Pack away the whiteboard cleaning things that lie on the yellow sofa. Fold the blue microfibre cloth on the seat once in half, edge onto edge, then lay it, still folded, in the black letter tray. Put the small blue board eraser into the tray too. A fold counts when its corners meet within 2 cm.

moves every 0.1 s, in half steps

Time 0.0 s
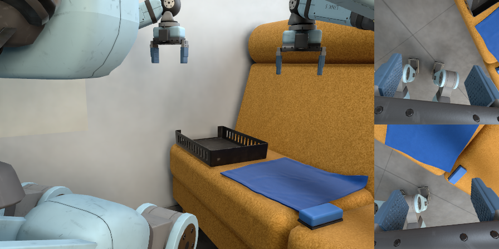C511 R575504457500600500594500465094e598480362 L483497503500600500594500465094e390485493

hold
R500506500 L500506500
R500518500e500518500 L500518500e500518500
R500534500e500536500 L500534500e500536500
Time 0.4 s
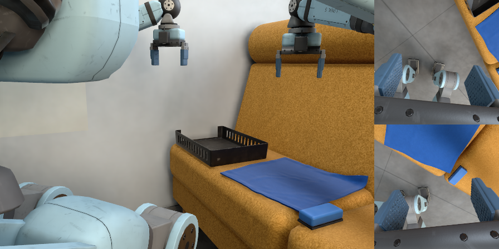C511 R575507457500600500594500465094e598482362 L483500503500600500594500465094e390486493

R502546501e500544500 L500548500e500546500
R500552500e498544499 L500552500e498548499
R500546500e498542499 L500546500e498542499
R500538500e500538500 L500536500e500536500
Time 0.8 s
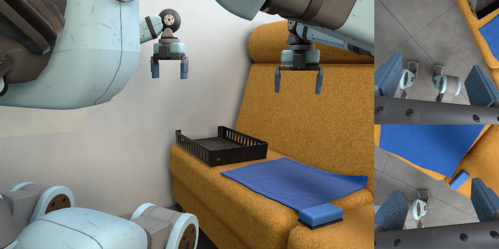C511 R576518457500600500594500465094e598492362 L483511503500600500594500465094e389497492

R500536500e500536500 L500534500e500536500
R500530500e502534501 L500530500e502534501
R500516500e500526503 L500516500e503522502
hold
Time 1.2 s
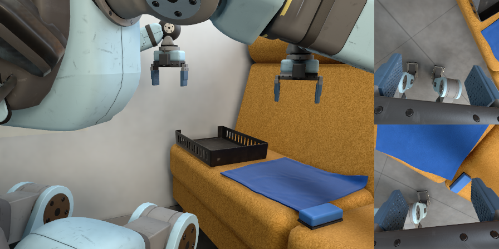C511 R576523457500600500594500465094e598499362 L483515503500600500594500465094e390503493

L500498500
R500500500
hold
L500502500
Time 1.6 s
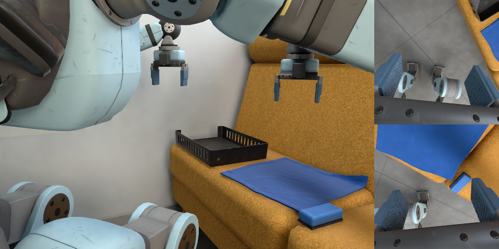C511 R575523457500600500594500465094e598499362 L483515503500600500594500465094e390503493

R498506493500504500500 L505508494500502500500e498492503
R492514484501508498500 L514518488501508498500e497482508
R487528465501516498500 L527532478501514498500e501468511
R480542447503522500500 L540546468504520498500e511458511
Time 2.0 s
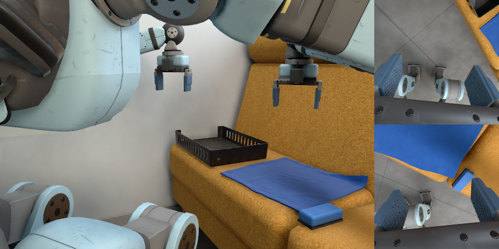C511 R573527452501600501590499457094e598500358 L488521499501600501591500458094e390499494

R475550435504528498500 L552558462504528498500e528478499
R471556430504534495500 L560566458502532497500e542508485
R472558428502536497500 L564570456504532495500e548524477
R473558426504536498500 L564570456504532495500e551526474
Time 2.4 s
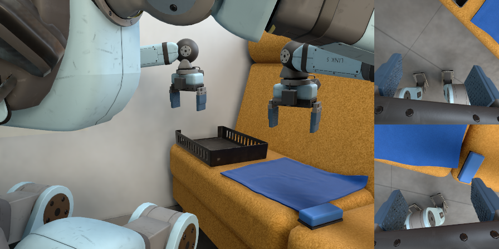C511 R567540436504600503576499435094e599498343 L501536490504600503578499438094e398499492

R473556426505534496500 L561572454504532495500
R473554426504534498500 L559572452505530496500
R473552431504532498500 L557566456505528496500e547538463
R478550437502528497500 L553556460504526495500
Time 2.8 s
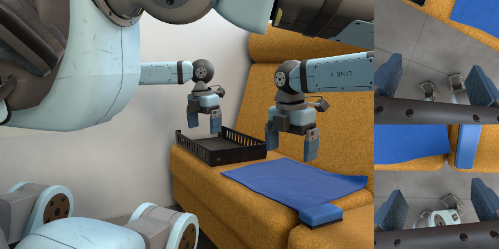C511 R561552420508600505557500418094e599492329 L514551480507600505562500422094e410506484

R484538455501522498500 L539542469502520497500
R489524471500514500500 L525528481501514498500
R494512485500506500500 L512514491501506498500
L505504496
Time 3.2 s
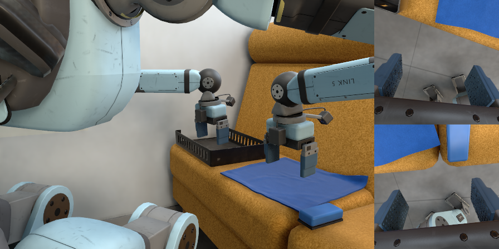C511 R559556415509599505549500413094e599489325 L519556476509599506555500417094e415509480

hold
hold
R508508506502500497492 L508508503502500497492
R516520515506498492468 L518520506506500492468
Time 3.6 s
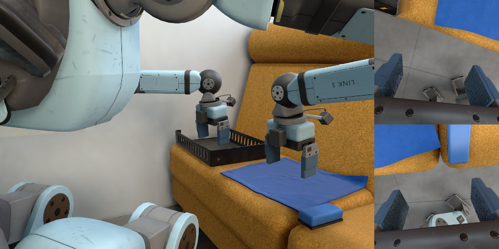C511 R560558416511599506550500413084e599490325 L520557477511599507555500417082e415509480

R527538524509498485500 L533538513509502485500
R538554532513498477468 L545552520514502478470
R543560536514496475500 L550564524516500477500
R543560533514496478492 L547564524516500477492
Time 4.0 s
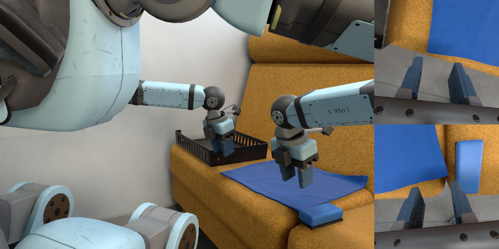C511 R569569423526595516552500414033e598497328 L530569481526595517555500416034e418514475

R534556524511498483500 L538558519512502481500e516518477
R525552517507498488500 L527550511507502488500
R519552512 L519548507
R515550509502500497500 L514550508
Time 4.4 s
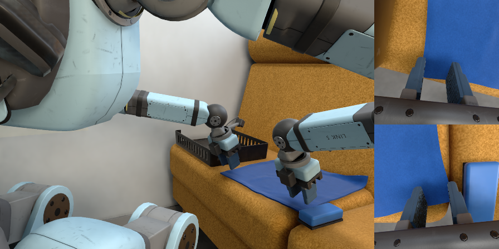C511 R574581426533592520553500415033e596504330 L536581484533592521554500416034e422518470

R509536507 L511540506
R505522504500500500493 L506526505501500498493
R502510504 L506510499
R499504504500500500490 L504504495500500500490
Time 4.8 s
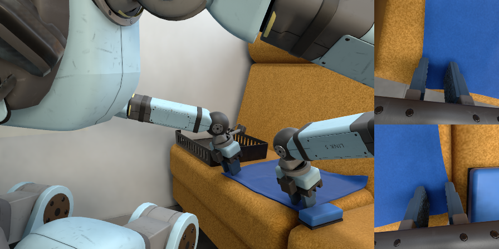C511 R575585428533592520553500415024e595507331 L537585484533592521554500416018e425519466

R499504504500500500490 L505504494500500500490
R498504506500500500490 L505504494500500500493
R496504505500500500495 L505504494
R496504505500500500493 L503504492500500500496
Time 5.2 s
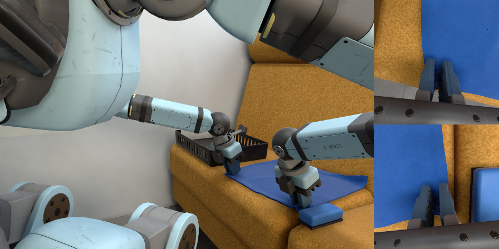C511 R574585429533592520553500415005e594508332 L538585483533592521554500416005e426520465

R495504506 L505506491
R495506506 L505506494
R495506506 L505506494
R495506506 L505506494
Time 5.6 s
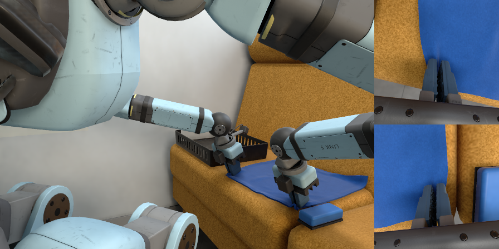C511 R574585430533592520553500415005e594509333 L539585482533592521554500416005e426520464

hold
hold
hold
R497496500 L500496497499500502500
R493482499499500504500 L497482498498500503500
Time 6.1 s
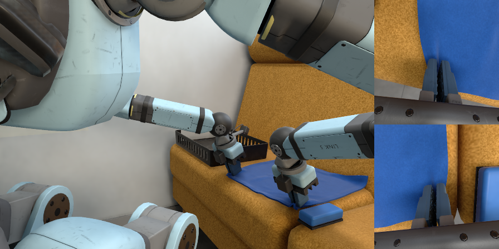C511 R573585430533592520553500415005e594509333 L539585482533592521554500416005e427519464

R487458497498502506500 L493458499496502505500
R484436495496504505500 L490436500496504505500e488470531
R485428493495502506500 L490426503495504506500
R482428494497502508500 L490426503494504508500
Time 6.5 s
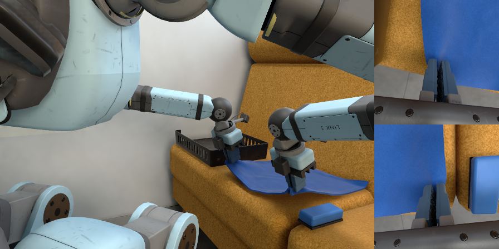C511 R570573429529594517551500414005e596504332 L537573482529594518552500415005e425514470

R478428493495504509500 L488424499495504509500
R473426492494506508500 L484422501495506509500
R466420489493506509500 L480420500494506511500e491460528
R461414488494506511500 L475418496494506511495e490456530
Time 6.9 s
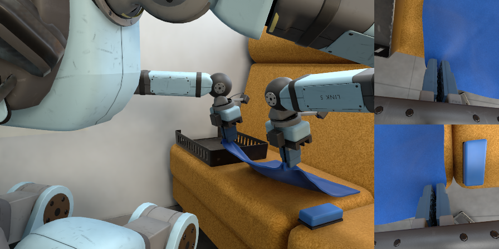C511 R564556427523596513548500412005e598498332 L533555482523596513548500412005e423506476

R460414487494506511500 L474414495494506511500
R460414487493506512500 L472416494493506512500
R457420484493506512500 L467422490493506512500
R449426481494506511500 L463428486494506511500
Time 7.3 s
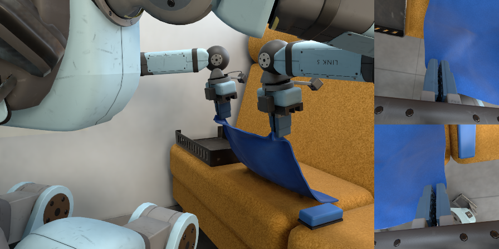C511 R555537424515599508544500410005e599495334 L527537480516598508544500410003e420498481

R446436478494504511500 L454436485494504511500
R444446477494504511500 L447446480494502511500
R443458476495502509500 L444454474494502511500e467484523
R444466477495500509500 L445464473495502509500e468486521
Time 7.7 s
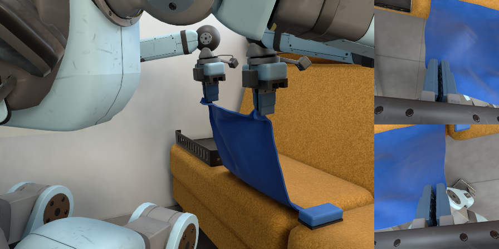C511 R542524418508600504542500409005e599496339 L516524475508600504542500409003e414494486

R456478481 L456476479497500508500
R473486486498500503500 L471486488
R486494492 L486492495
L497498498499500502500
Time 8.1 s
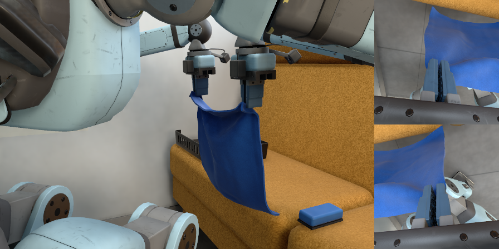C511 R535521415505600502542500409005e599498343 L509520472505600503542500409003e410493489

hold
hold
hold
L500500500
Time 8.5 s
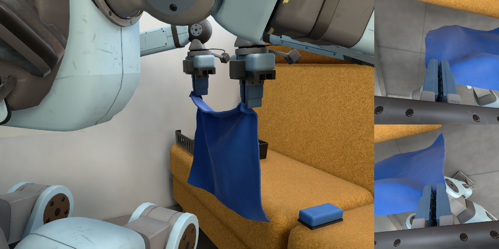C511 R535521415505600502542500409005e599498343 L509520472505600502542500409003e410493488

hold
hold
hold
hold
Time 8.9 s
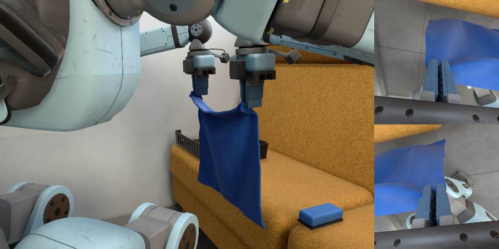C511 R535521415505600502542500409005e599498343 L509520472505600502542500409003e410493488

hold
hold
hold
hold
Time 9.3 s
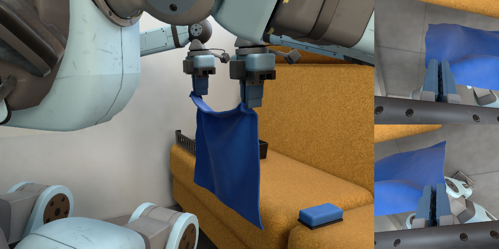C511 R535521415505600502542500409005e599498343 L509520472505600502542500409003e410493488

hold
hold
hold
hold
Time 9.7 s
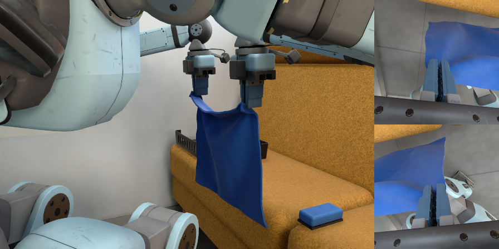C511 R535521415505600502542500409005e599498343 L509520472505600502542500409003e410493488

hold
hold
hold
hold
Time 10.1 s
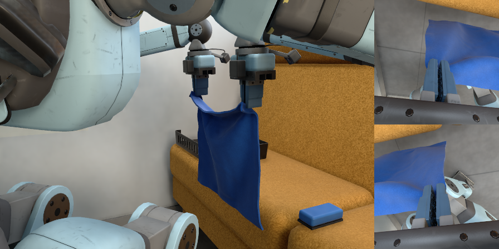C511 R535521415505600502542500409005e599498343 L509520472505600502542500409003e410493488

hold
hold
hold
hold
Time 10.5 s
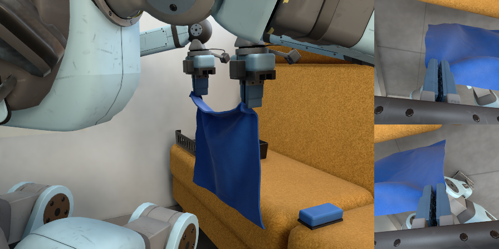C511 R535521415505600502542500409005e599498343 L509520472505600502542500409003e410493488

hold
hold
hold
hold
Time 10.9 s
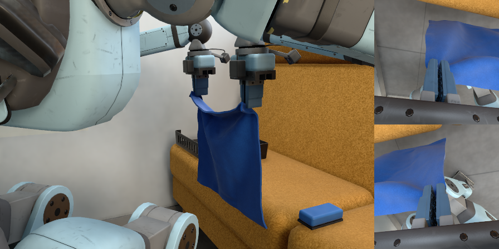C511 R535521415505600502542500409005e599498343 L509520472505600502542500409003e410493488

hold
hold
R511500506501500498500 L512500507502502497500
R526502512503500492500 L529502515503502492500
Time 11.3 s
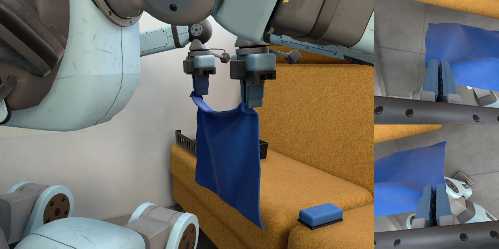C511 R536521416506600503542500409005e599497342 L510520473506600503542500409003e410493488

R550504521505500486500 L550504524505500486500
R570506531509500482500 L568506530509500482500
R582510535512500479500 L577506537511500476500
R582512535511500476500 L581508540512500474500
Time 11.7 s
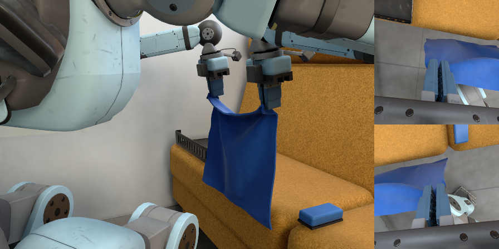C511 R550522422518598509542500409005e600493338 L524521479518598508542500409003e417492485

R578514533511500476500 L577514537512500474500
R571514532511500476500 L574518532511500476500
R568518533511500476500 L570522531511500476500e529504479
R566522533511500476500 L568526533512500474500
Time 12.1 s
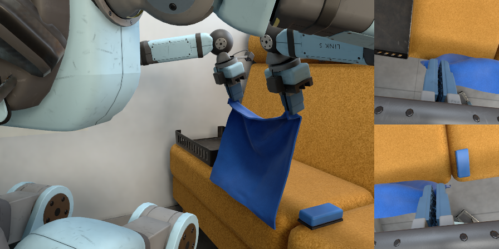C511 R567526429535592516542500409005e600492335 L540525487535592516542500409003e424493480

R564526532511500476500 L564526532512500474500
R560526531513500477500 L558528530512500479500
R546520523511500483500 L544522521509500482500
R530512513507500488500 L529514512505500486500
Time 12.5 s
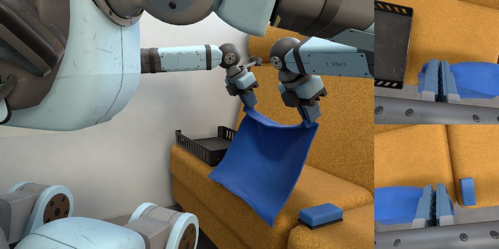C511 R579531435549584523542500409005e600492335 L553531493549584523542500409003e430496474

R515506507 L514506505
hold
L500500500501502498500
hold
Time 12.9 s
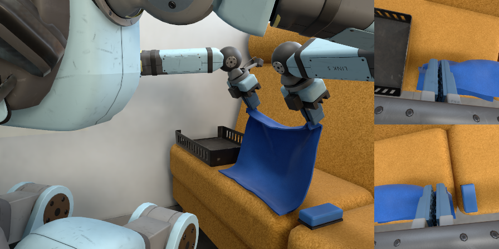C511 R581532436552582524542500409005e600492334 L555532493552582524542500409003e431497473

L500502500500500500500
hold
R502506501500500497500 L503506502501500498500
R508516503503500492500 L509516505504500495500
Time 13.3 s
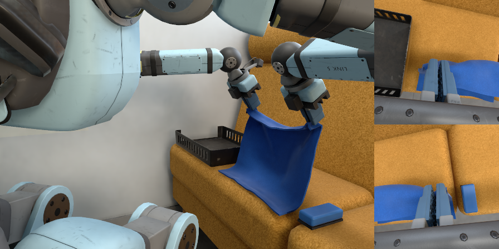C511 R581532436553582524542500409005e600493335 L555532494553582524542500409003e431497473

R517530508507500488500 L517530508507500488500
R527546511509500482500 L524546511509500479500
R526558512509500479500 L526558512509500479500
R519564507508500483500 L521566509508500483500
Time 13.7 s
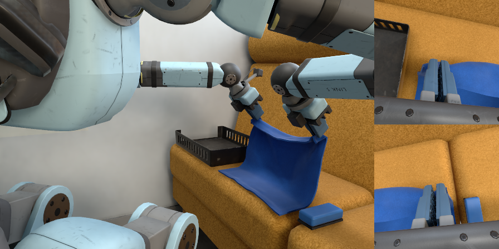C511 R586542438562573528542500409005e599497335 L560542496562573529542500409003e432503470

R509558505506500489500 L513560503506500489500e507526481
R498544499 L503544500e500514490
R492532497499500502500 L495530496
R488524496 L491526495498500503500
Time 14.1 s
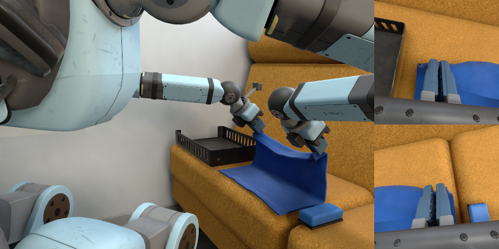C511 R587552438565570530542500409005e597501335 L561552496565569531542500409003e432508467

R482532494497500508500 L482534491497500508500
R473548486495500514500 L470550487495500514500
R462558481492500517500 L459562484491502518500
R453564476491500521500 L453564479488502521500
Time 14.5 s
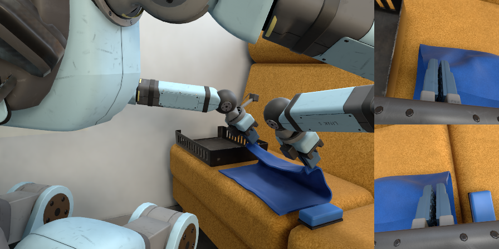C511 R581562436559576527542500409005e596505335 L555563493559576527542500409003e429512467

R447562477489500524500 L450560476488500521500
R449558478489500524500 L450554476490500523500e480516507
R453552479490500520500 L453552476490500523500e484512505
R459546481491500518500 L457546480490500520500
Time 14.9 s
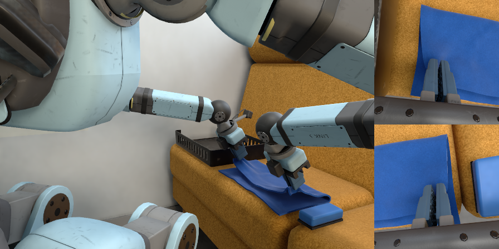C511 R570575431545587520542500409005e594510336 L544575488545587521542500409003e425517468

R467536484492500517500 L464538485492500517500
R473528486493500515500 L471528488495500514500
R482518491495500509500 L483518489495500509500
L494508495
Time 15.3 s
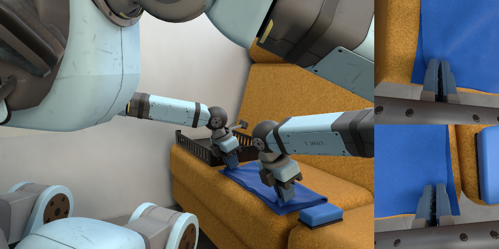C511 R564582428536592516542500409005e593512336 L537582485536592517542500409003e423519468

hold
hold
R500500500
hold
R493500499 L499498502
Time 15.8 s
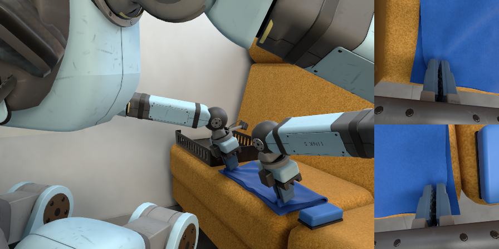C511 R563582428536592516542500409005e593512336 L537582485536592517542500409003e423519468

R486500499 L498498503
R482498497 L496498502
R485498496500500500527 L496498502500502500529
hold
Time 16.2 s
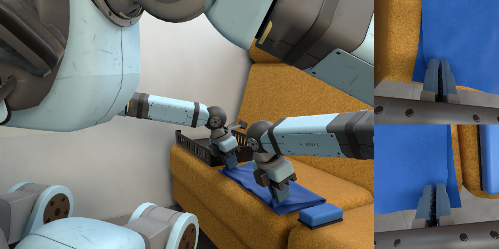C511 R560581427536592516542500409013e593513336 L536581486536592517542500409008e422519468

R498500499
hold
hold
hold
R498490499499500504500 L498490499498498503500
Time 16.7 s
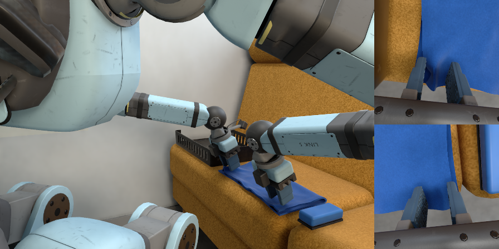C511 R560581427535592516542500409032e593513336 L536581486535592516542500409032e422519468

R498478499498500506500 L497478500498500506500
R495462496495500509500 L494458501495500509500
R488450493493500515509 L483446502493500515527
R473444489491500518500 L466442502491500518500
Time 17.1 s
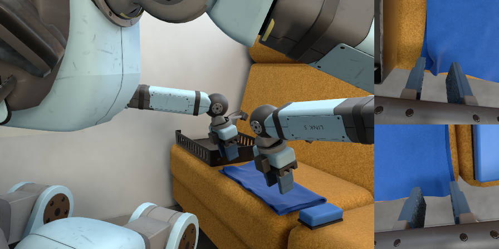C511 R558572426527596513542500409041e594509335 L533571486527595513542500409045e422515471

R457448484488500521514 L449448501488500521540e477470533
R451456482488500521500 L442454500490500523530
R455464483491500518500 L442460500493500519520
R467476487495500514500 L456472501492500514500
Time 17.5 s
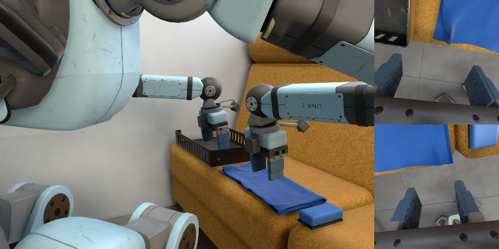C511 R548563422512599506542500409052e596506336 L521562486513599506542500409094e416510478

R479486491495500509500 L472482501495500509500
R491494495 L486492502498500506500
R497498500
hold
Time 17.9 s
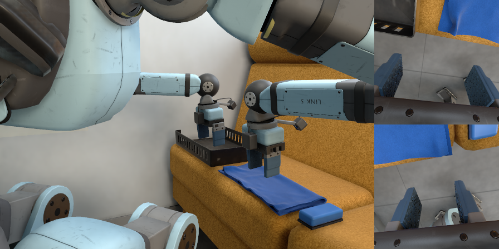C511 R546561422510599504542500409052e596506336 L519560487509599504542500409094e414509480

hold
L505510496501500498490
L511522493501500498470
L516534492500500497500
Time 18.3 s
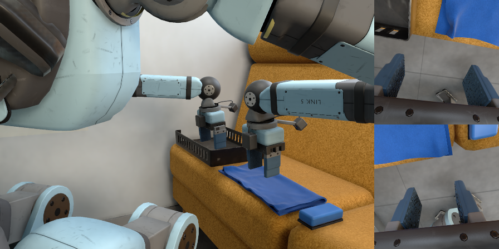C511 R546561422510599504542500409052e596506336 L520563485510599505542500409077e415510479

L519542492501500496460
L519544489504500495480
L520540487502500497484
L517540491502500497500
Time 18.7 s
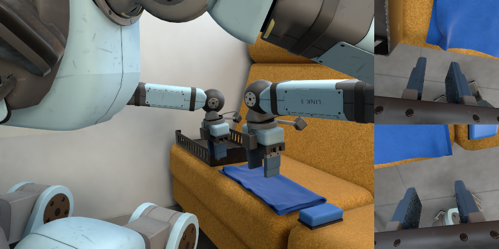C511 R546561422510599504542500409052e596506336 L525573483513599506542500409032e419514474

L518540493
L514542495e516510482
L510542497e513510483
L507536498e509510485
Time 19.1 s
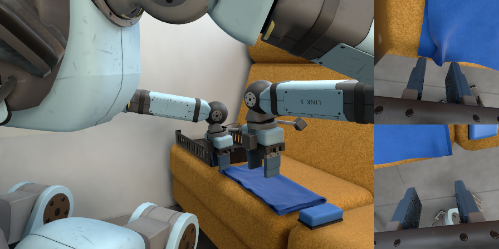C511 R546561422510599504542500409052e596506336 L527582482514599507542500409032e423517469

L504526498e507508488
L503514500e501502493
hold
L500500500
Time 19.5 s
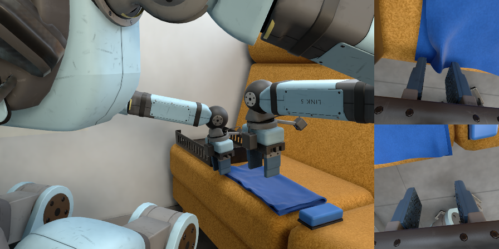C511 R546561422510599504542500409052e596506336 L528585482514599507542500409032e424518468

L500500500498500499469
hold
hold
hold
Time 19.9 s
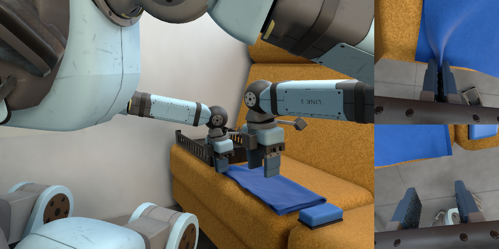C511 R546561422510599504542500409052e596506336 L528585482514599506542500409004e424518468

hold
L496498502
L493494502
L491492505
L489490507
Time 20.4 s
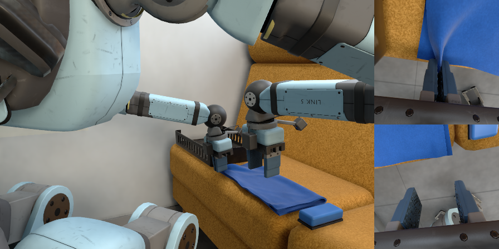C511 R546561422510599504542500409052e596506336 L527583483514599506542500409004e422518469

L489490507
L492492507
hold
hold
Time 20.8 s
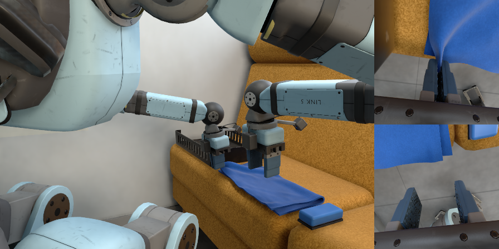C511 R546561422510599504542500409052e596506336 L525582484514599506542500409004e421517471

hold
L500498500
L503496500
L504494501
L504494501500500500532
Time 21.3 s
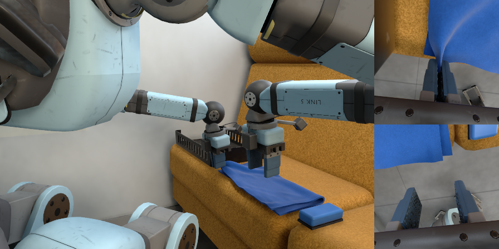C511 R546561422510599504542500409052e596506336 L525581484514599506542500409004e421517471

L502496501
hold
hold
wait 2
R502502501
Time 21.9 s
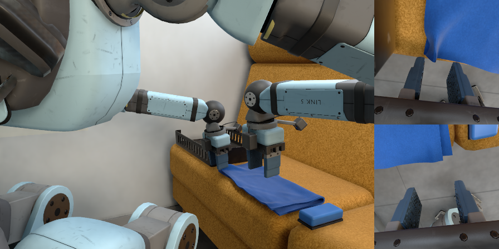C511 R546561422510599504542500409052e596506336 L526581484514599506542500409036e421517471

R506506505501500498500 L500496500
R515512514502500497500 L500490500
R526524528503500492500 L497482500
R535536537506500489500 L494476501500500500505
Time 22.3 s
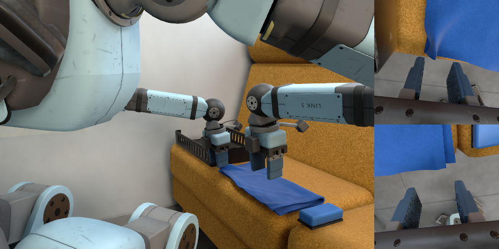C511 R549564425513599506542500409052e595508337 L525578484514599506542500409036e420516472

R536542538505500486500 L490476503500500503500
R530544533507500485500 L489476501500500503516
R519546527509500485500 L484480498498500503500
R513544520508500486500 L481484498496500505504
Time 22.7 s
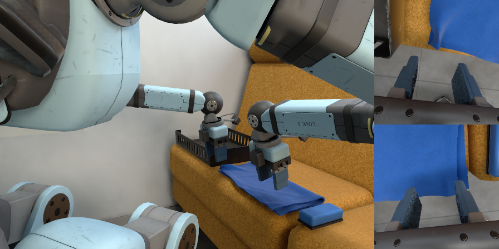C511 R556574432523597511542500409052e593513341 L523573484513599506542500409052e418515475

R507536513504500488500 L483488499498500506500
R503524510505500491500 L488492499499500504500
R502512504
L498498499
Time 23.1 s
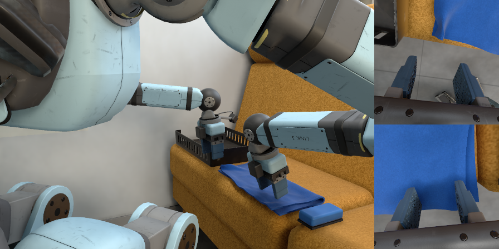C511 R557580435529595513542500409052e591517342 L520571484510599505542500409056e416514476

hold
hold
L511504509505500496492
L523508516513502493476
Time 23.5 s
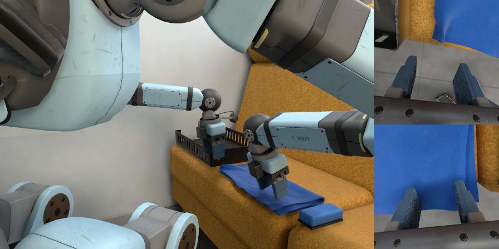C511 R557580434529595514542500409052e591517342 L522572485512599508542502409048e417514476

R500502500 L531510522521504489500
R500504500 L538512529528504486479e519490492
R500504500 L542514535531502483500e523490490
L544516531531502483492
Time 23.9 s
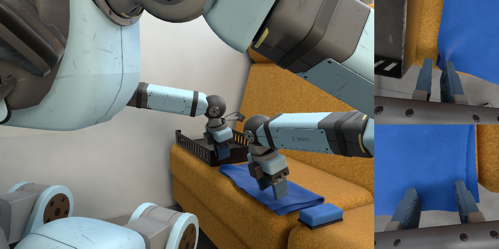C511 R557581435529595514542500409052e591517342 L530575492522594527541517410007e421512473

R500504500 L538518527525504487500
R500506500 L533518520521504489494
R500506500 L523522516517502491500
R500508500 L518526509512502494500
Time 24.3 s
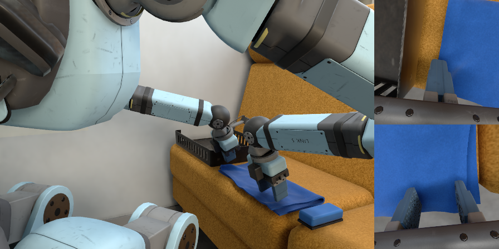C511 R557582435529595514542500409052e591517343 L537579496530587540540527412000e426513469

R500512500 L512528504505500496500
R500514500 L507526498
R501510498 L501520498
R502504497 L500512500
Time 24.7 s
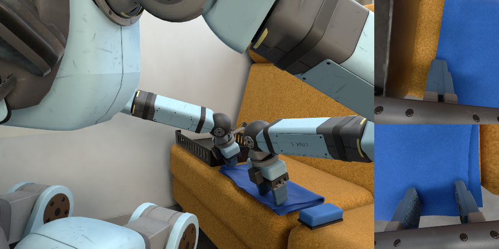C511 R557584434529595514542500409052e590518343 L538584496531586541541527413000e429516465

R505502496
R506502495
R508500493
R506500492
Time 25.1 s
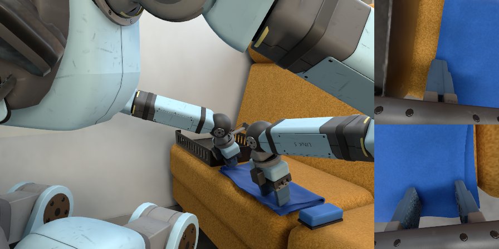C511 R559584433529595514542500409052e591517341 L538584496531586541541527413000e429516465

R505502494
R506502495
R505500496
hold
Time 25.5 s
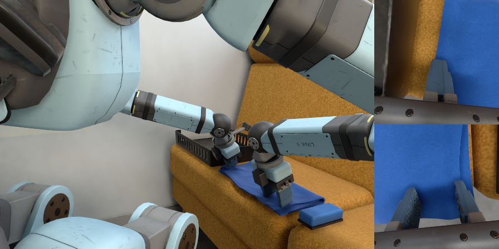C511 R560584432529595514542500409052e591516340 L538584496531586541541527413000e429516465

hold
R500504500 L500504500
R500508500
L498504499
R502504497
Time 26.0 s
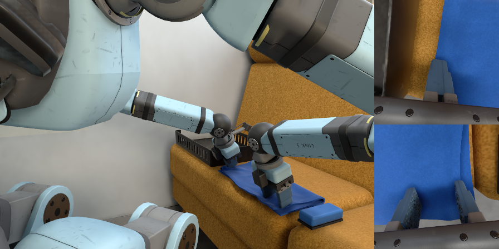C511 R559585432529595514542500409052e591516340 L538584496531586541541527413000e429516465

R504504495 L500506500
R505504494
R506504492
R506504492
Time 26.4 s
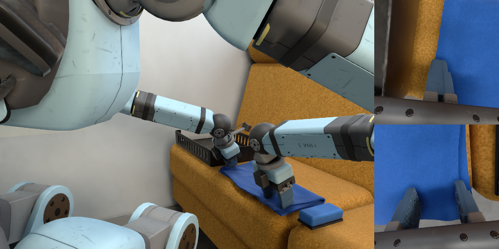C511 R560585431529595514542501409052e592515339 L538584496531586541541527413000e429516465

R506504492
R503504492
R502504494
R502504497
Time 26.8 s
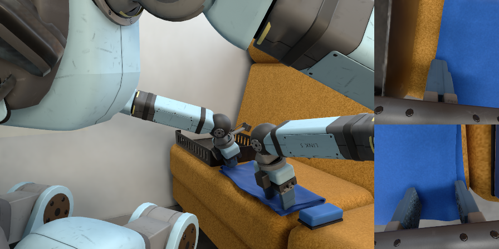C511 R561585430529595514542501409052e592515338 L538584496531586541541527413000e429516465

hold
hold
R504504495
R503504492
R503504492
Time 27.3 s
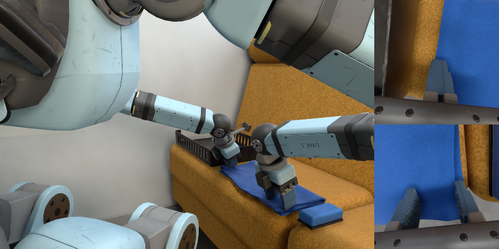C511 R561585429529595514542501409052e592514338 L538584496531586541541527413000e429516465

hold
R504504495
R503504492
R503504492
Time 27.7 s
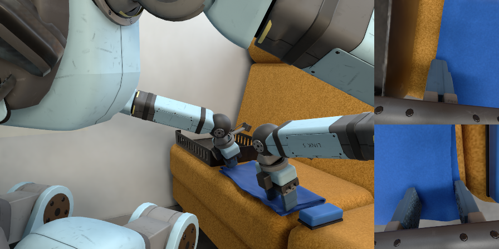C511 R561585429529595514542501409052e592513337 L538584496531586541541527413000e429516465

R503504492
hold
hold
hold
R500492497 L498492499
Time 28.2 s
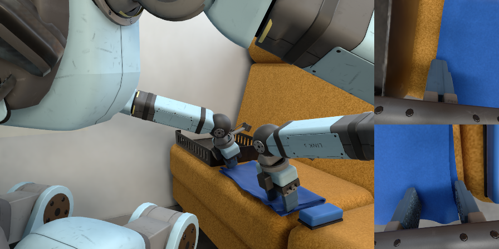C511 R562585428529595514542501409052e593513336 L538584496531586541541527413000e429516465

R498480496 L494478498
R493460499 L490456497499500502500
R486446505499500502500 L484438498495500504528e475472539
R471446508495500506500 L466436494487498507500e465472546
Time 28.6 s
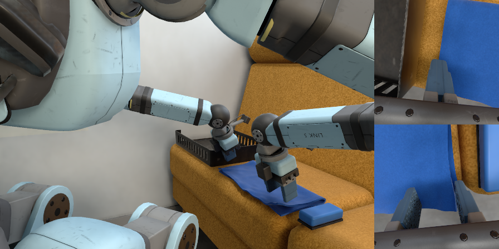C511 R560577428529595514542500409052e594510336 L536575495530587540540526412006e425512471

R459456514493500512500 L446446494476496512540e455480546
R451466518493500515500 L438454492471496515530e454484540
R447470520493500515500 L438460492469498517538
R449472521492500517500 L436462494467496517500
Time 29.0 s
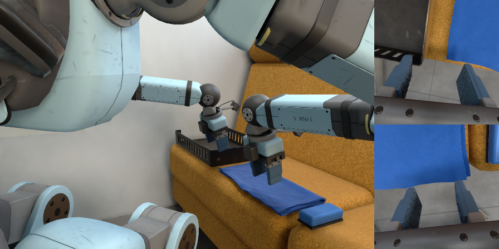C511 R550569431519598509542500409052e593513343 L523564493520595523540513409078e415509480

R454472520493500515500 L436464494469496517516
R463480515494500511500 L451472495477498513500
R475486509495500506500 L468482498484498508500
R488494503498500503500 L486492499
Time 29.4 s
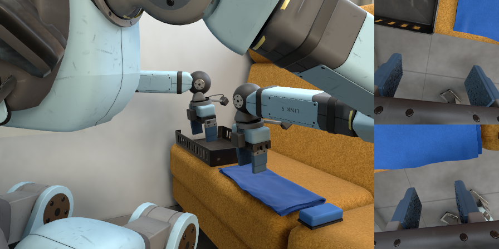C511 R541564435510599504542500409052e591517349 L513558493511599506542501409094e408508484

L496498499498500503500
hold
hold
R500502513499500502500 L489496504500498500500
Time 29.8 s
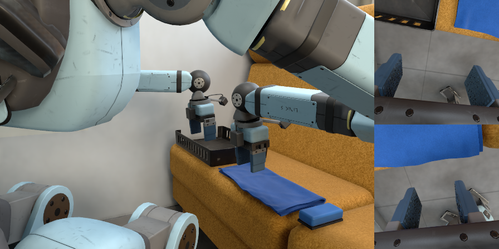C511 R541563435510599504542500409052e591517349 L512558493509599504542500409094e408508484

R501504528 L476492512499496502500
R501504551496500502500 L455486526498492503500
R502506572496500502500 L437478532498490503500e444488527
R503506588496500502500 L425474541498488503500
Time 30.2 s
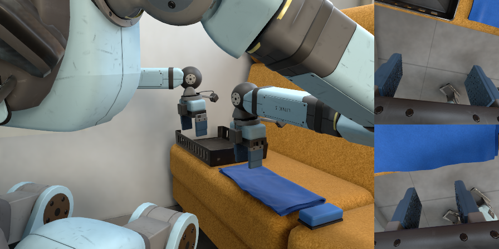C511 R541564446508600502542498409052e588521359 L502554497508600504547500412094e399507488

R504508599495500504500 L420470544496486505500
R502508605493500502500 L419466546496486505500
R501506607493500502500 L419464546496486505500
R505508602495500504500e457512588 L417466545497486508500e434480520
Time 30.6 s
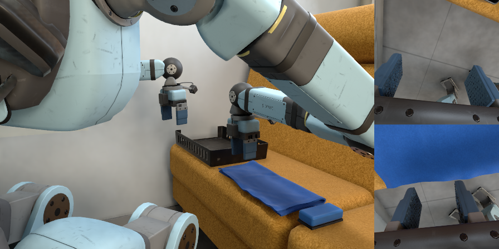C511 R542566469506600496542494409052e581525379 L485547507504600502556499417094e383504494

R508514595496500502500e457508578 L417468545497486508500e434478517
R506524583496500502500e460504568 L425472541496488505500e439482514
R504532566 L437476535498492503500
R503542548 L451480528499494502500
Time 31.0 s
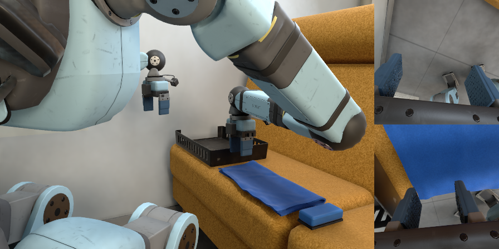C511 R543571487503600493542492410052e572526395 L468541517500600500563500422094e370500497

R506550535500500500500 L457482523
R506556525 L461486521
R505558519 L465488519
R505548514 L475490513
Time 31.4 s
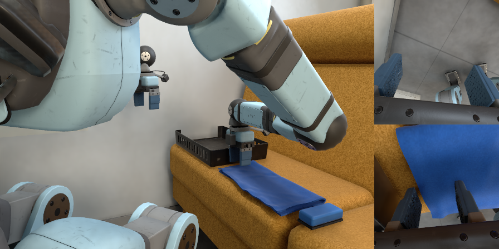C511 R544583493503600492542491410052e567528400 L460537521500600500564500423094e362499497

R503534510503500500491 L483494509
R502518501 L492498504
R502506494500500500480
R505504491
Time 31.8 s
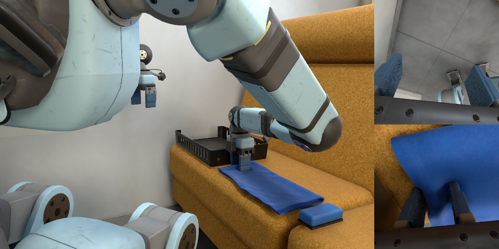C511 R545587494503600493542492410032e565529400 L457536522500600500564500423094e360498497

R505506491500500500490
R504506488500500500490
R504506488500500500490
R505506486500502500490
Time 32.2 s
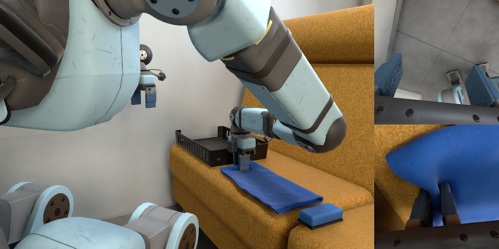C511 R546587492504600493542492410014e567529399 L457536522500600500564500423094e361498497

R504506488500500500493
R507506488500500500493
R507508488499500502495
R505508491499500502495
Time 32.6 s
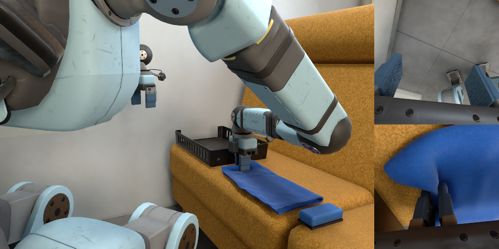C511 R547586490503600493542493409009e568529397 L457536522500600500564500423094e361498497

R502508494498500499495
hold
hold
R502498497
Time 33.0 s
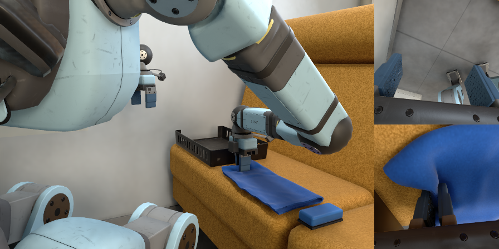C511 R547586490504600493542492410009e568529397 L457536522500600500564500423094e361498497

R504484498e502500497
R506462502e507494498
R508440506503500500500
R511426516507500501500
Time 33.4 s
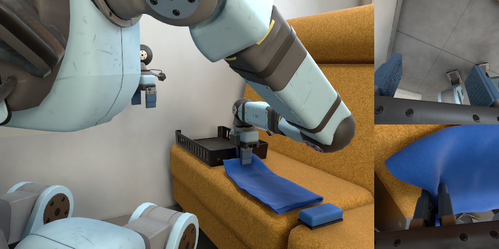C511 R548578490504600494542493409009e570527396 L457536522500600500564500423094e361498497

R513424523513500500500
R512424527516500499500
R512430530518500499500
R509450525516500499500
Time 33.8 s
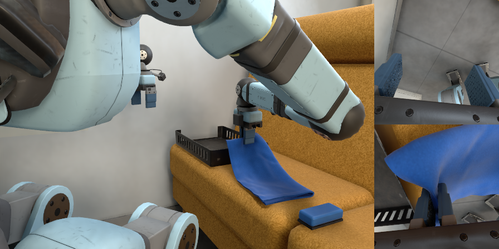C511 R551562496504600505542503409009e574521397 L457536522500600500564500423094e361498497

R506470515510500500500 L500500500
R502486507
hold
hold
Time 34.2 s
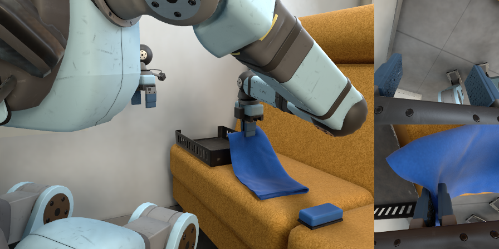C511 R551558498504599509542506409009e575520398 L457536522500600500564500423094e361498497

hold
R497502510503498500500e491506505
R490502525504498501500
R480500545508500503500
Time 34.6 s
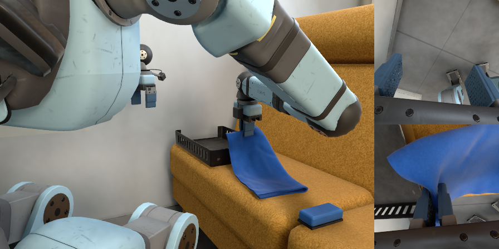C511 R550558502504599511542509410009e573521399 L457536522500600500564500423094e360498497

R471496564510500503500
R467494576513500503500
R464496579515498504500
R463498580516498505500
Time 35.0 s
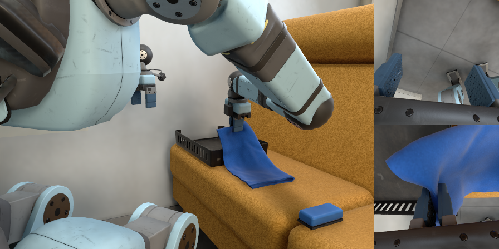C511 R543557519501598520542518411009e565519410 L457536522500600500564500423094e361498497

R460498581518500503500
R457500578520500500500e449500546
R456504577522500502500e447504540
R459508577524500501500
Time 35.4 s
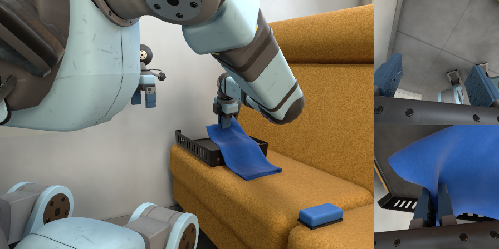C511 R533558536499594534542531415008e553519421 L457536522500600500564500423094e361498497

R460508575527500501500
R458510574527500501500
R459512572529500502500
R461514566529500502500
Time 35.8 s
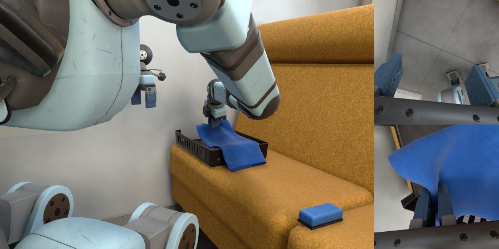C511 R525561552498586552541548422008e542518429 L457536522500600500564500423094e361498497

R466518557527500501500
R466524554526500500500
R467530553527500501500
R467530553527500501500
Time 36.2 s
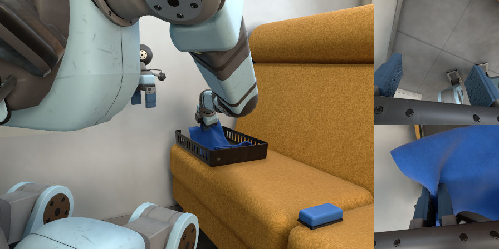C511 R517567565498574567541562433008e530517434 L457536522500600500564500423094e361498497

R469530550527500501500
R476522537520500500500
R486514525513500500500
R493506512507500501500
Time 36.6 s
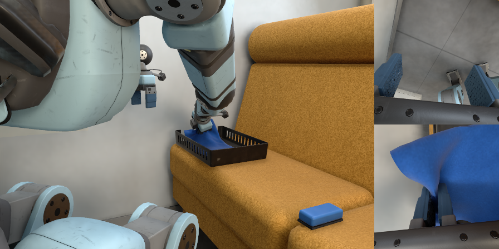C511 R513571572497565576541570442008e517514440 L457536522500600500564500423094e361498497

hold
hold
hold
R502508497503500500500
R503518492506500499500
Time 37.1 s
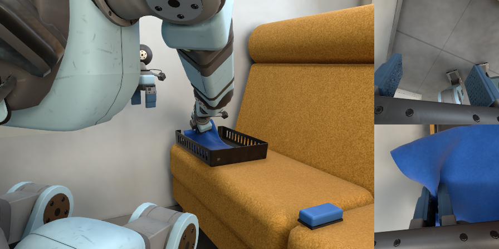C511 R513571572498564577541571442008e516514440 L457536522500600500564500423094e360498497

R503522492506500499500
R504520495504500501531
R501510498
hold
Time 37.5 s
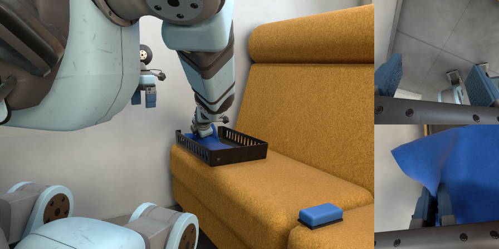C511 R513575571498562579541572444012e516516439 L457536522500600500564500423094e360498497

hold
hold
hold
hold
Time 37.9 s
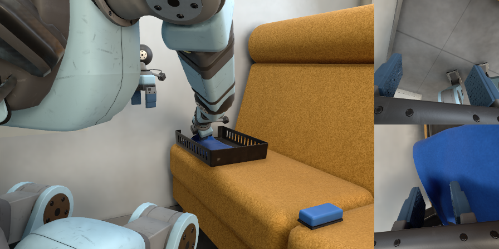C511 R513575571498562579541572444039e516516439 L457536522500600500564500423094e361498497

hold
R501488498497500500500
R500474497493500499500
R500452497488500499500
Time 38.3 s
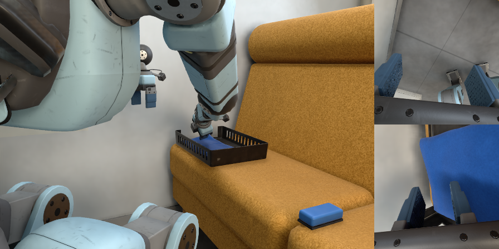C511 R513573570498564577541571443039e519517438 L457536522500600500564500423094e360498497

R502436494483500499505
R508436476477500500500e547496488
R515444451473500499512e560508478
R523460427467500500500
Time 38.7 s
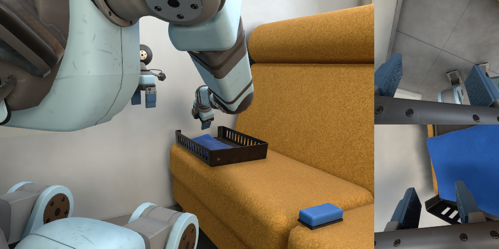C511 R515559565498575566541560432053e530516435 L457536522500600500564500423094e360498497

R530472409464500500509
R531482398463498499500
R532486393463498499507
R532490393466500499500
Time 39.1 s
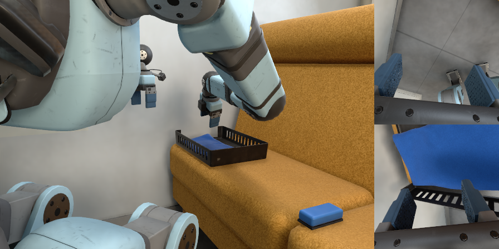C511 R522554543499590544542540418069e547518426 L457536522500600500564500423094e360498497

R532494393470500500505e558516451
R531498395474500500500e554520446
R531500395477500500500e554516443
R529498396480500500500e555512439
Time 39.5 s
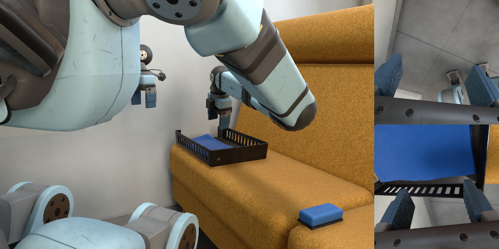C511 R528552520500597526542524412074e560522414 L457536522500600500564500423094e360498497

R527498397484500501506e553512435
R528504395487500500500e553512428
R529508396489500501500e551512424
R529508396492500501500e548510418
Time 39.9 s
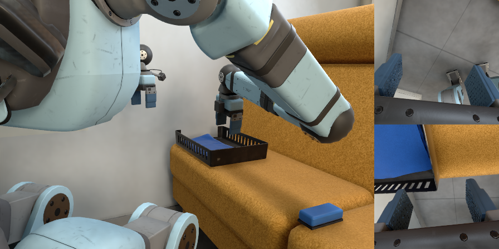C511 R534552497500599517542515410080e572524398 L457536522500600500564500423094e360498497

R528506395493500499500
R529508394493500499500
R532510396493500502505
R531510398493500502500
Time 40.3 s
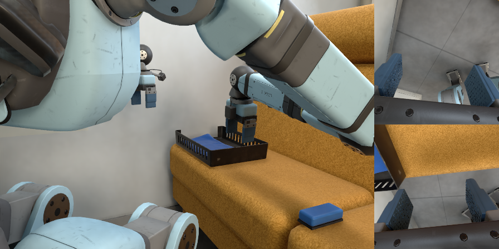C511 R541554474500599513542512410080e582524378 L457536522500600500564500423094e360498497

R529510396494500501500
R528510398494500501500e535480406
R530508399493500499500e532474406
R531510398493500499500
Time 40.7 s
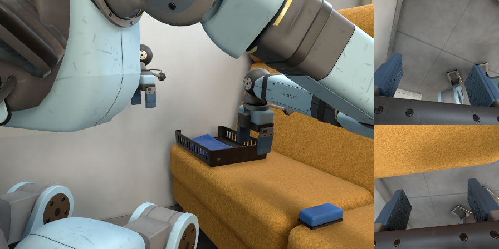C511 R547556451500600509542508409085e590519357 L457536522500600500564500423094e360498497

R531510398494500501509
R531510398493500502500
R531510398494502501500
R528508398494502501500
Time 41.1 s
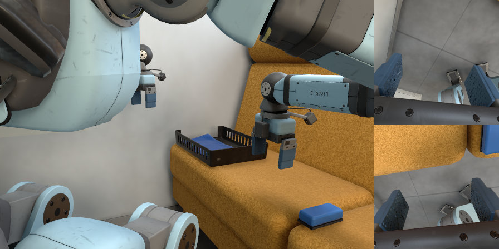C511 R554558428500600505541504409094e596505336 L457536522500600500564500423094e360498497

R528508398494500501500
R525508406494500501500
R521506417494500501500
R514504440
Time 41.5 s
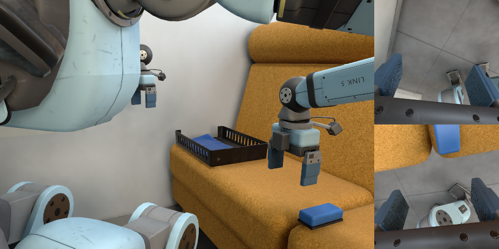C511 R559559408500600501541501409094e599484320 L457536522500600500564500423094e360498497

R509502462497500500500
R505502481
hold
hold
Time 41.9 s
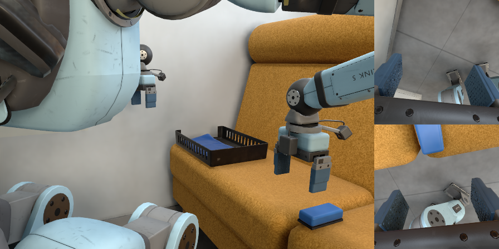C511 R560560402500600500541500409094e599477317 L457536522500600500564500423094e361498497

hold
R508506503
R515514507500500500496
R530528513
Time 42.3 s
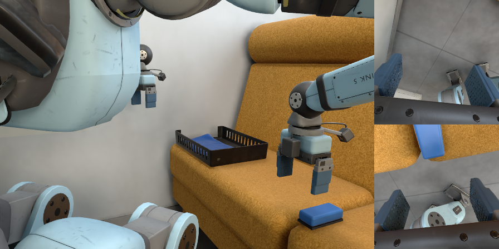C511 R563562403500600500541500409090e599478317 L457536522500600500564500423094e361498497

R545540520500500500494
R554550524
R556552523
R545550517
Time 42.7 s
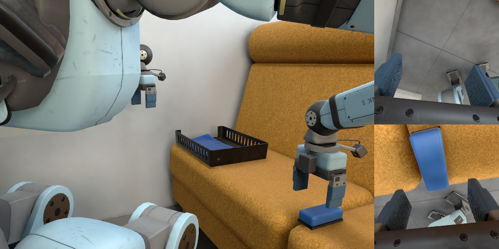C511 R574573408499600500541500409085e598485320 L457536522500600500564500423094e360498497

R531550512
R518550509
R509548507
R505538504
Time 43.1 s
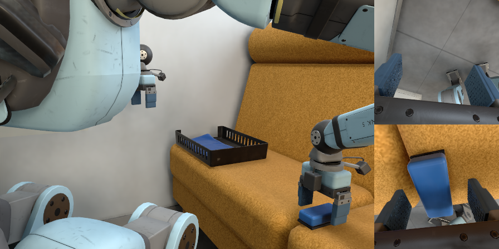C511 R578584410499600500541500409085e597493322 L457536522500600500564500423094e360498497

R504528501
R503514500
R500504500
hold
R500500500500498500460
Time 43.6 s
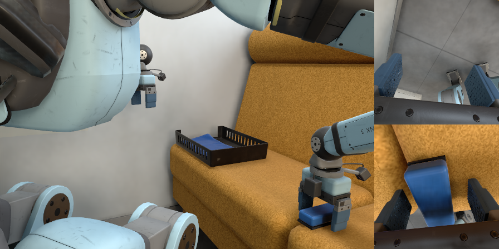C511 R578586410500600500541500409085e597495322 L457536522500600500564500423094e360498497

R500500500500498500460
R500500500500500500460
R500500500500500500460
R500500500500500500460
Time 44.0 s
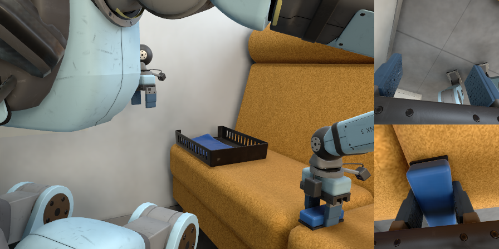C511 R578586410500600500542500409043e597495322 L457536522500600500564500423094e360498497

R500500500500500500490
R500492500500500500490
R500480500500500500490
R500458503
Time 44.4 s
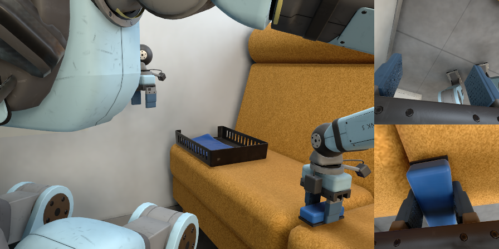C511 R578583410500600500542500409043e597494322 L457536522500600500564500423094e361498497

R497434508
R491422521
R486426537
R485444539
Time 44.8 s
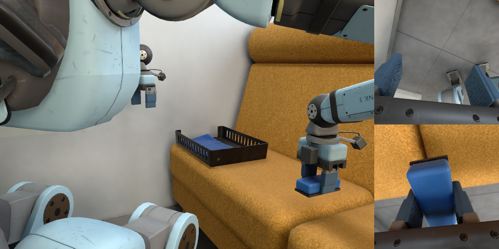C511 R576567416500600500542500409043e598490323 L457536522500600500564500423094e360498497

R490464530
R494480518
hold
hold
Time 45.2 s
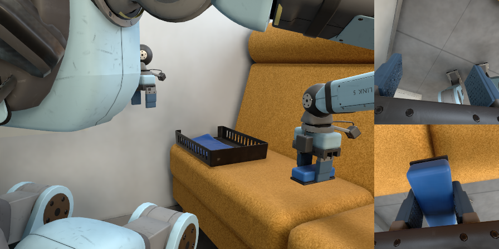C511 R575563419500600500542500409043e598492325 L457536522500600500564500423094e361498497

hold
R495500514
R488498531
R480498555
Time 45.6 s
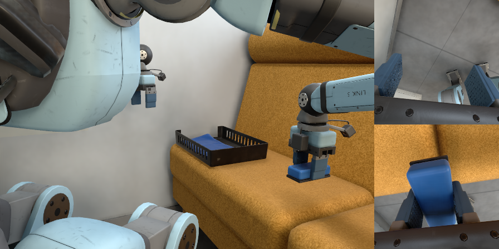C511 R573563424499600500542500409043e598496328 L457536522500600500564500423094e360498497

R474496576 L500500500
R466496593
R460496601
R459498602
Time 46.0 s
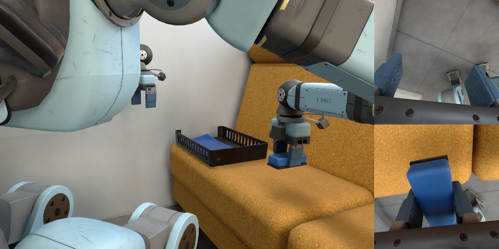C511 R566563445499600500542500409043e594512346 L457536522500600500564500423094e361498497

R459498602
R461496603501500498500
R463496603
R462496605
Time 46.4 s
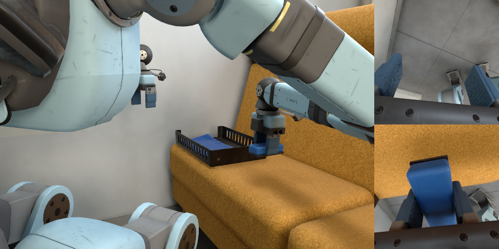C511 R557562468500600500542500409043e586521369 L457536522500600500564500423094e360498497

R461498603
R459498602
R462496602
R463496600e443500593
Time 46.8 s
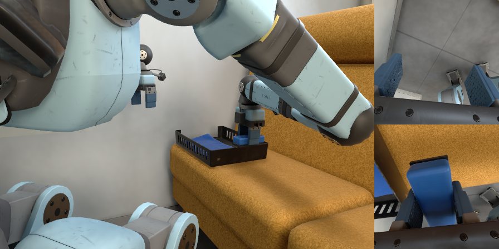C511 R549561491500600499542500409043e576523392 L457536522500600500564500423094e360498497

R464496599e439496592
R465498602
R468500604
R465504602
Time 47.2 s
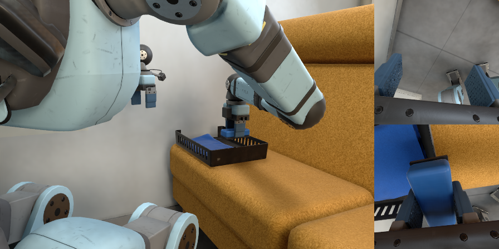C511 R541561514500600499542499409043e562520413 L457536522500600500564500423094e360498497

R465510594
R473524575
R482536557
R488548539
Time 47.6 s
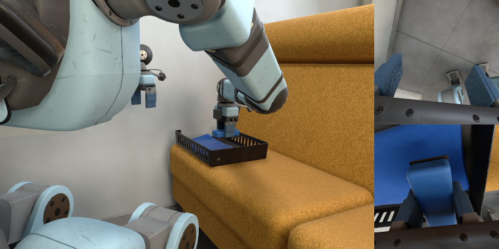C511 R535567529500600499542500409043e546514429 L457536522500600500564500423094e360498497

R489558527
R495562519
R496558515
R497548510
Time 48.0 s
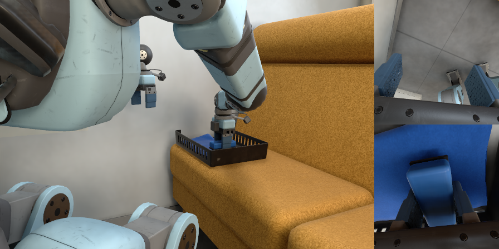C511 R533579533500600500542500409043e535513435 L457536522500600500564500423094e360498497

R497534508
R500518503
R502506501
hold
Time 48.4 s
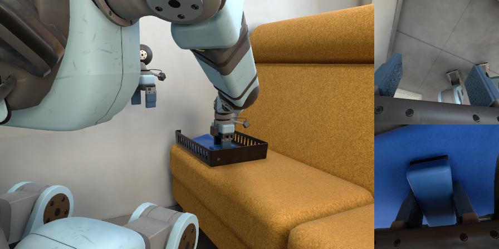C511 R533583534500600500542500409043e531513437 L457536522500600500564500423094e360498497

hold
R500502500500500500525
hold
hold
hold
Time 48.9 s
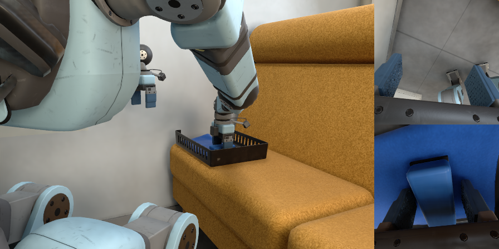C511 R533583534500600500542500409068e531513437 L457536522500600500564500423094e360498497

R498498499
R498488499
R500474500
R500448500e525498491
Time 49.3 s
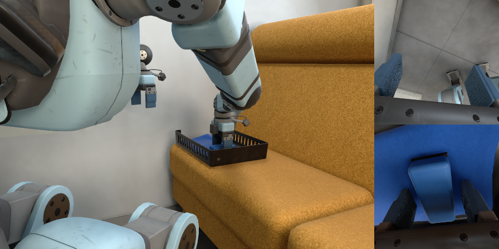C511 R533580534500600500542500409068e533513436 L457536522500600500564500423094e360498497

R496426499e534494488
R487412500498500503500e526486495
R476406502496500505509e518478503
R458408505495500509500
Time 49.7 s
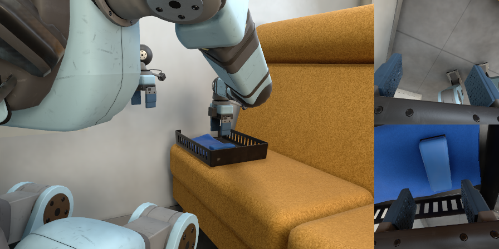C511 R530562534498600499542500409068e539510435 L457536522500600500564500423094e360498497

R446416511495500514517
R435422515493500515500
R431424517491500515509
R432432516491500515500
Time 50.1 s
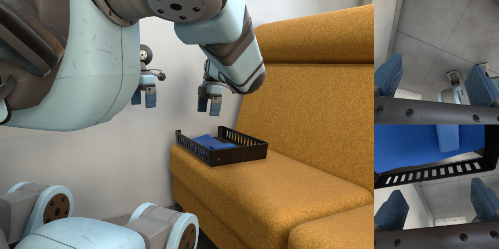C511 R516544537488599494542500409094e534502440 L457536522500600500564500423094e360498497

R439444514495500514500
R457462510497500510500
R475476506498500506500
R488488503
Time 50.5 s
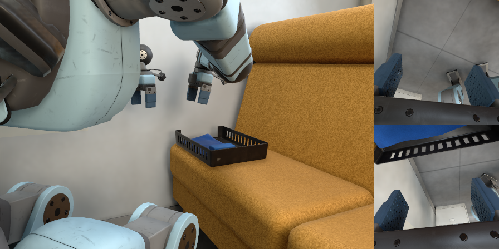C511 R506534539480598491541500409094e528496444 L457536522500600500564500423094e360498497

hold
hold
hold
hold
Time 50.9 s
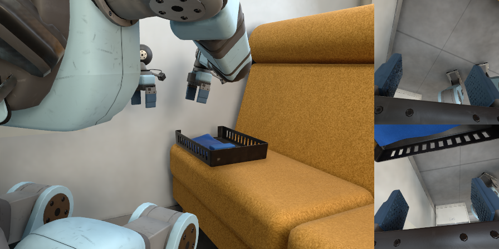C511 R506534539480598491541500409094e527496445 L457536522500600500564500423094e360498497

hold
hold
hold
hold
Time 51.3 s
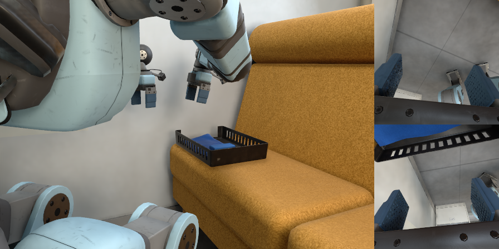C511 R506534539480598491541500409094e527496445 L457536522500600500564500423094e360498497

done
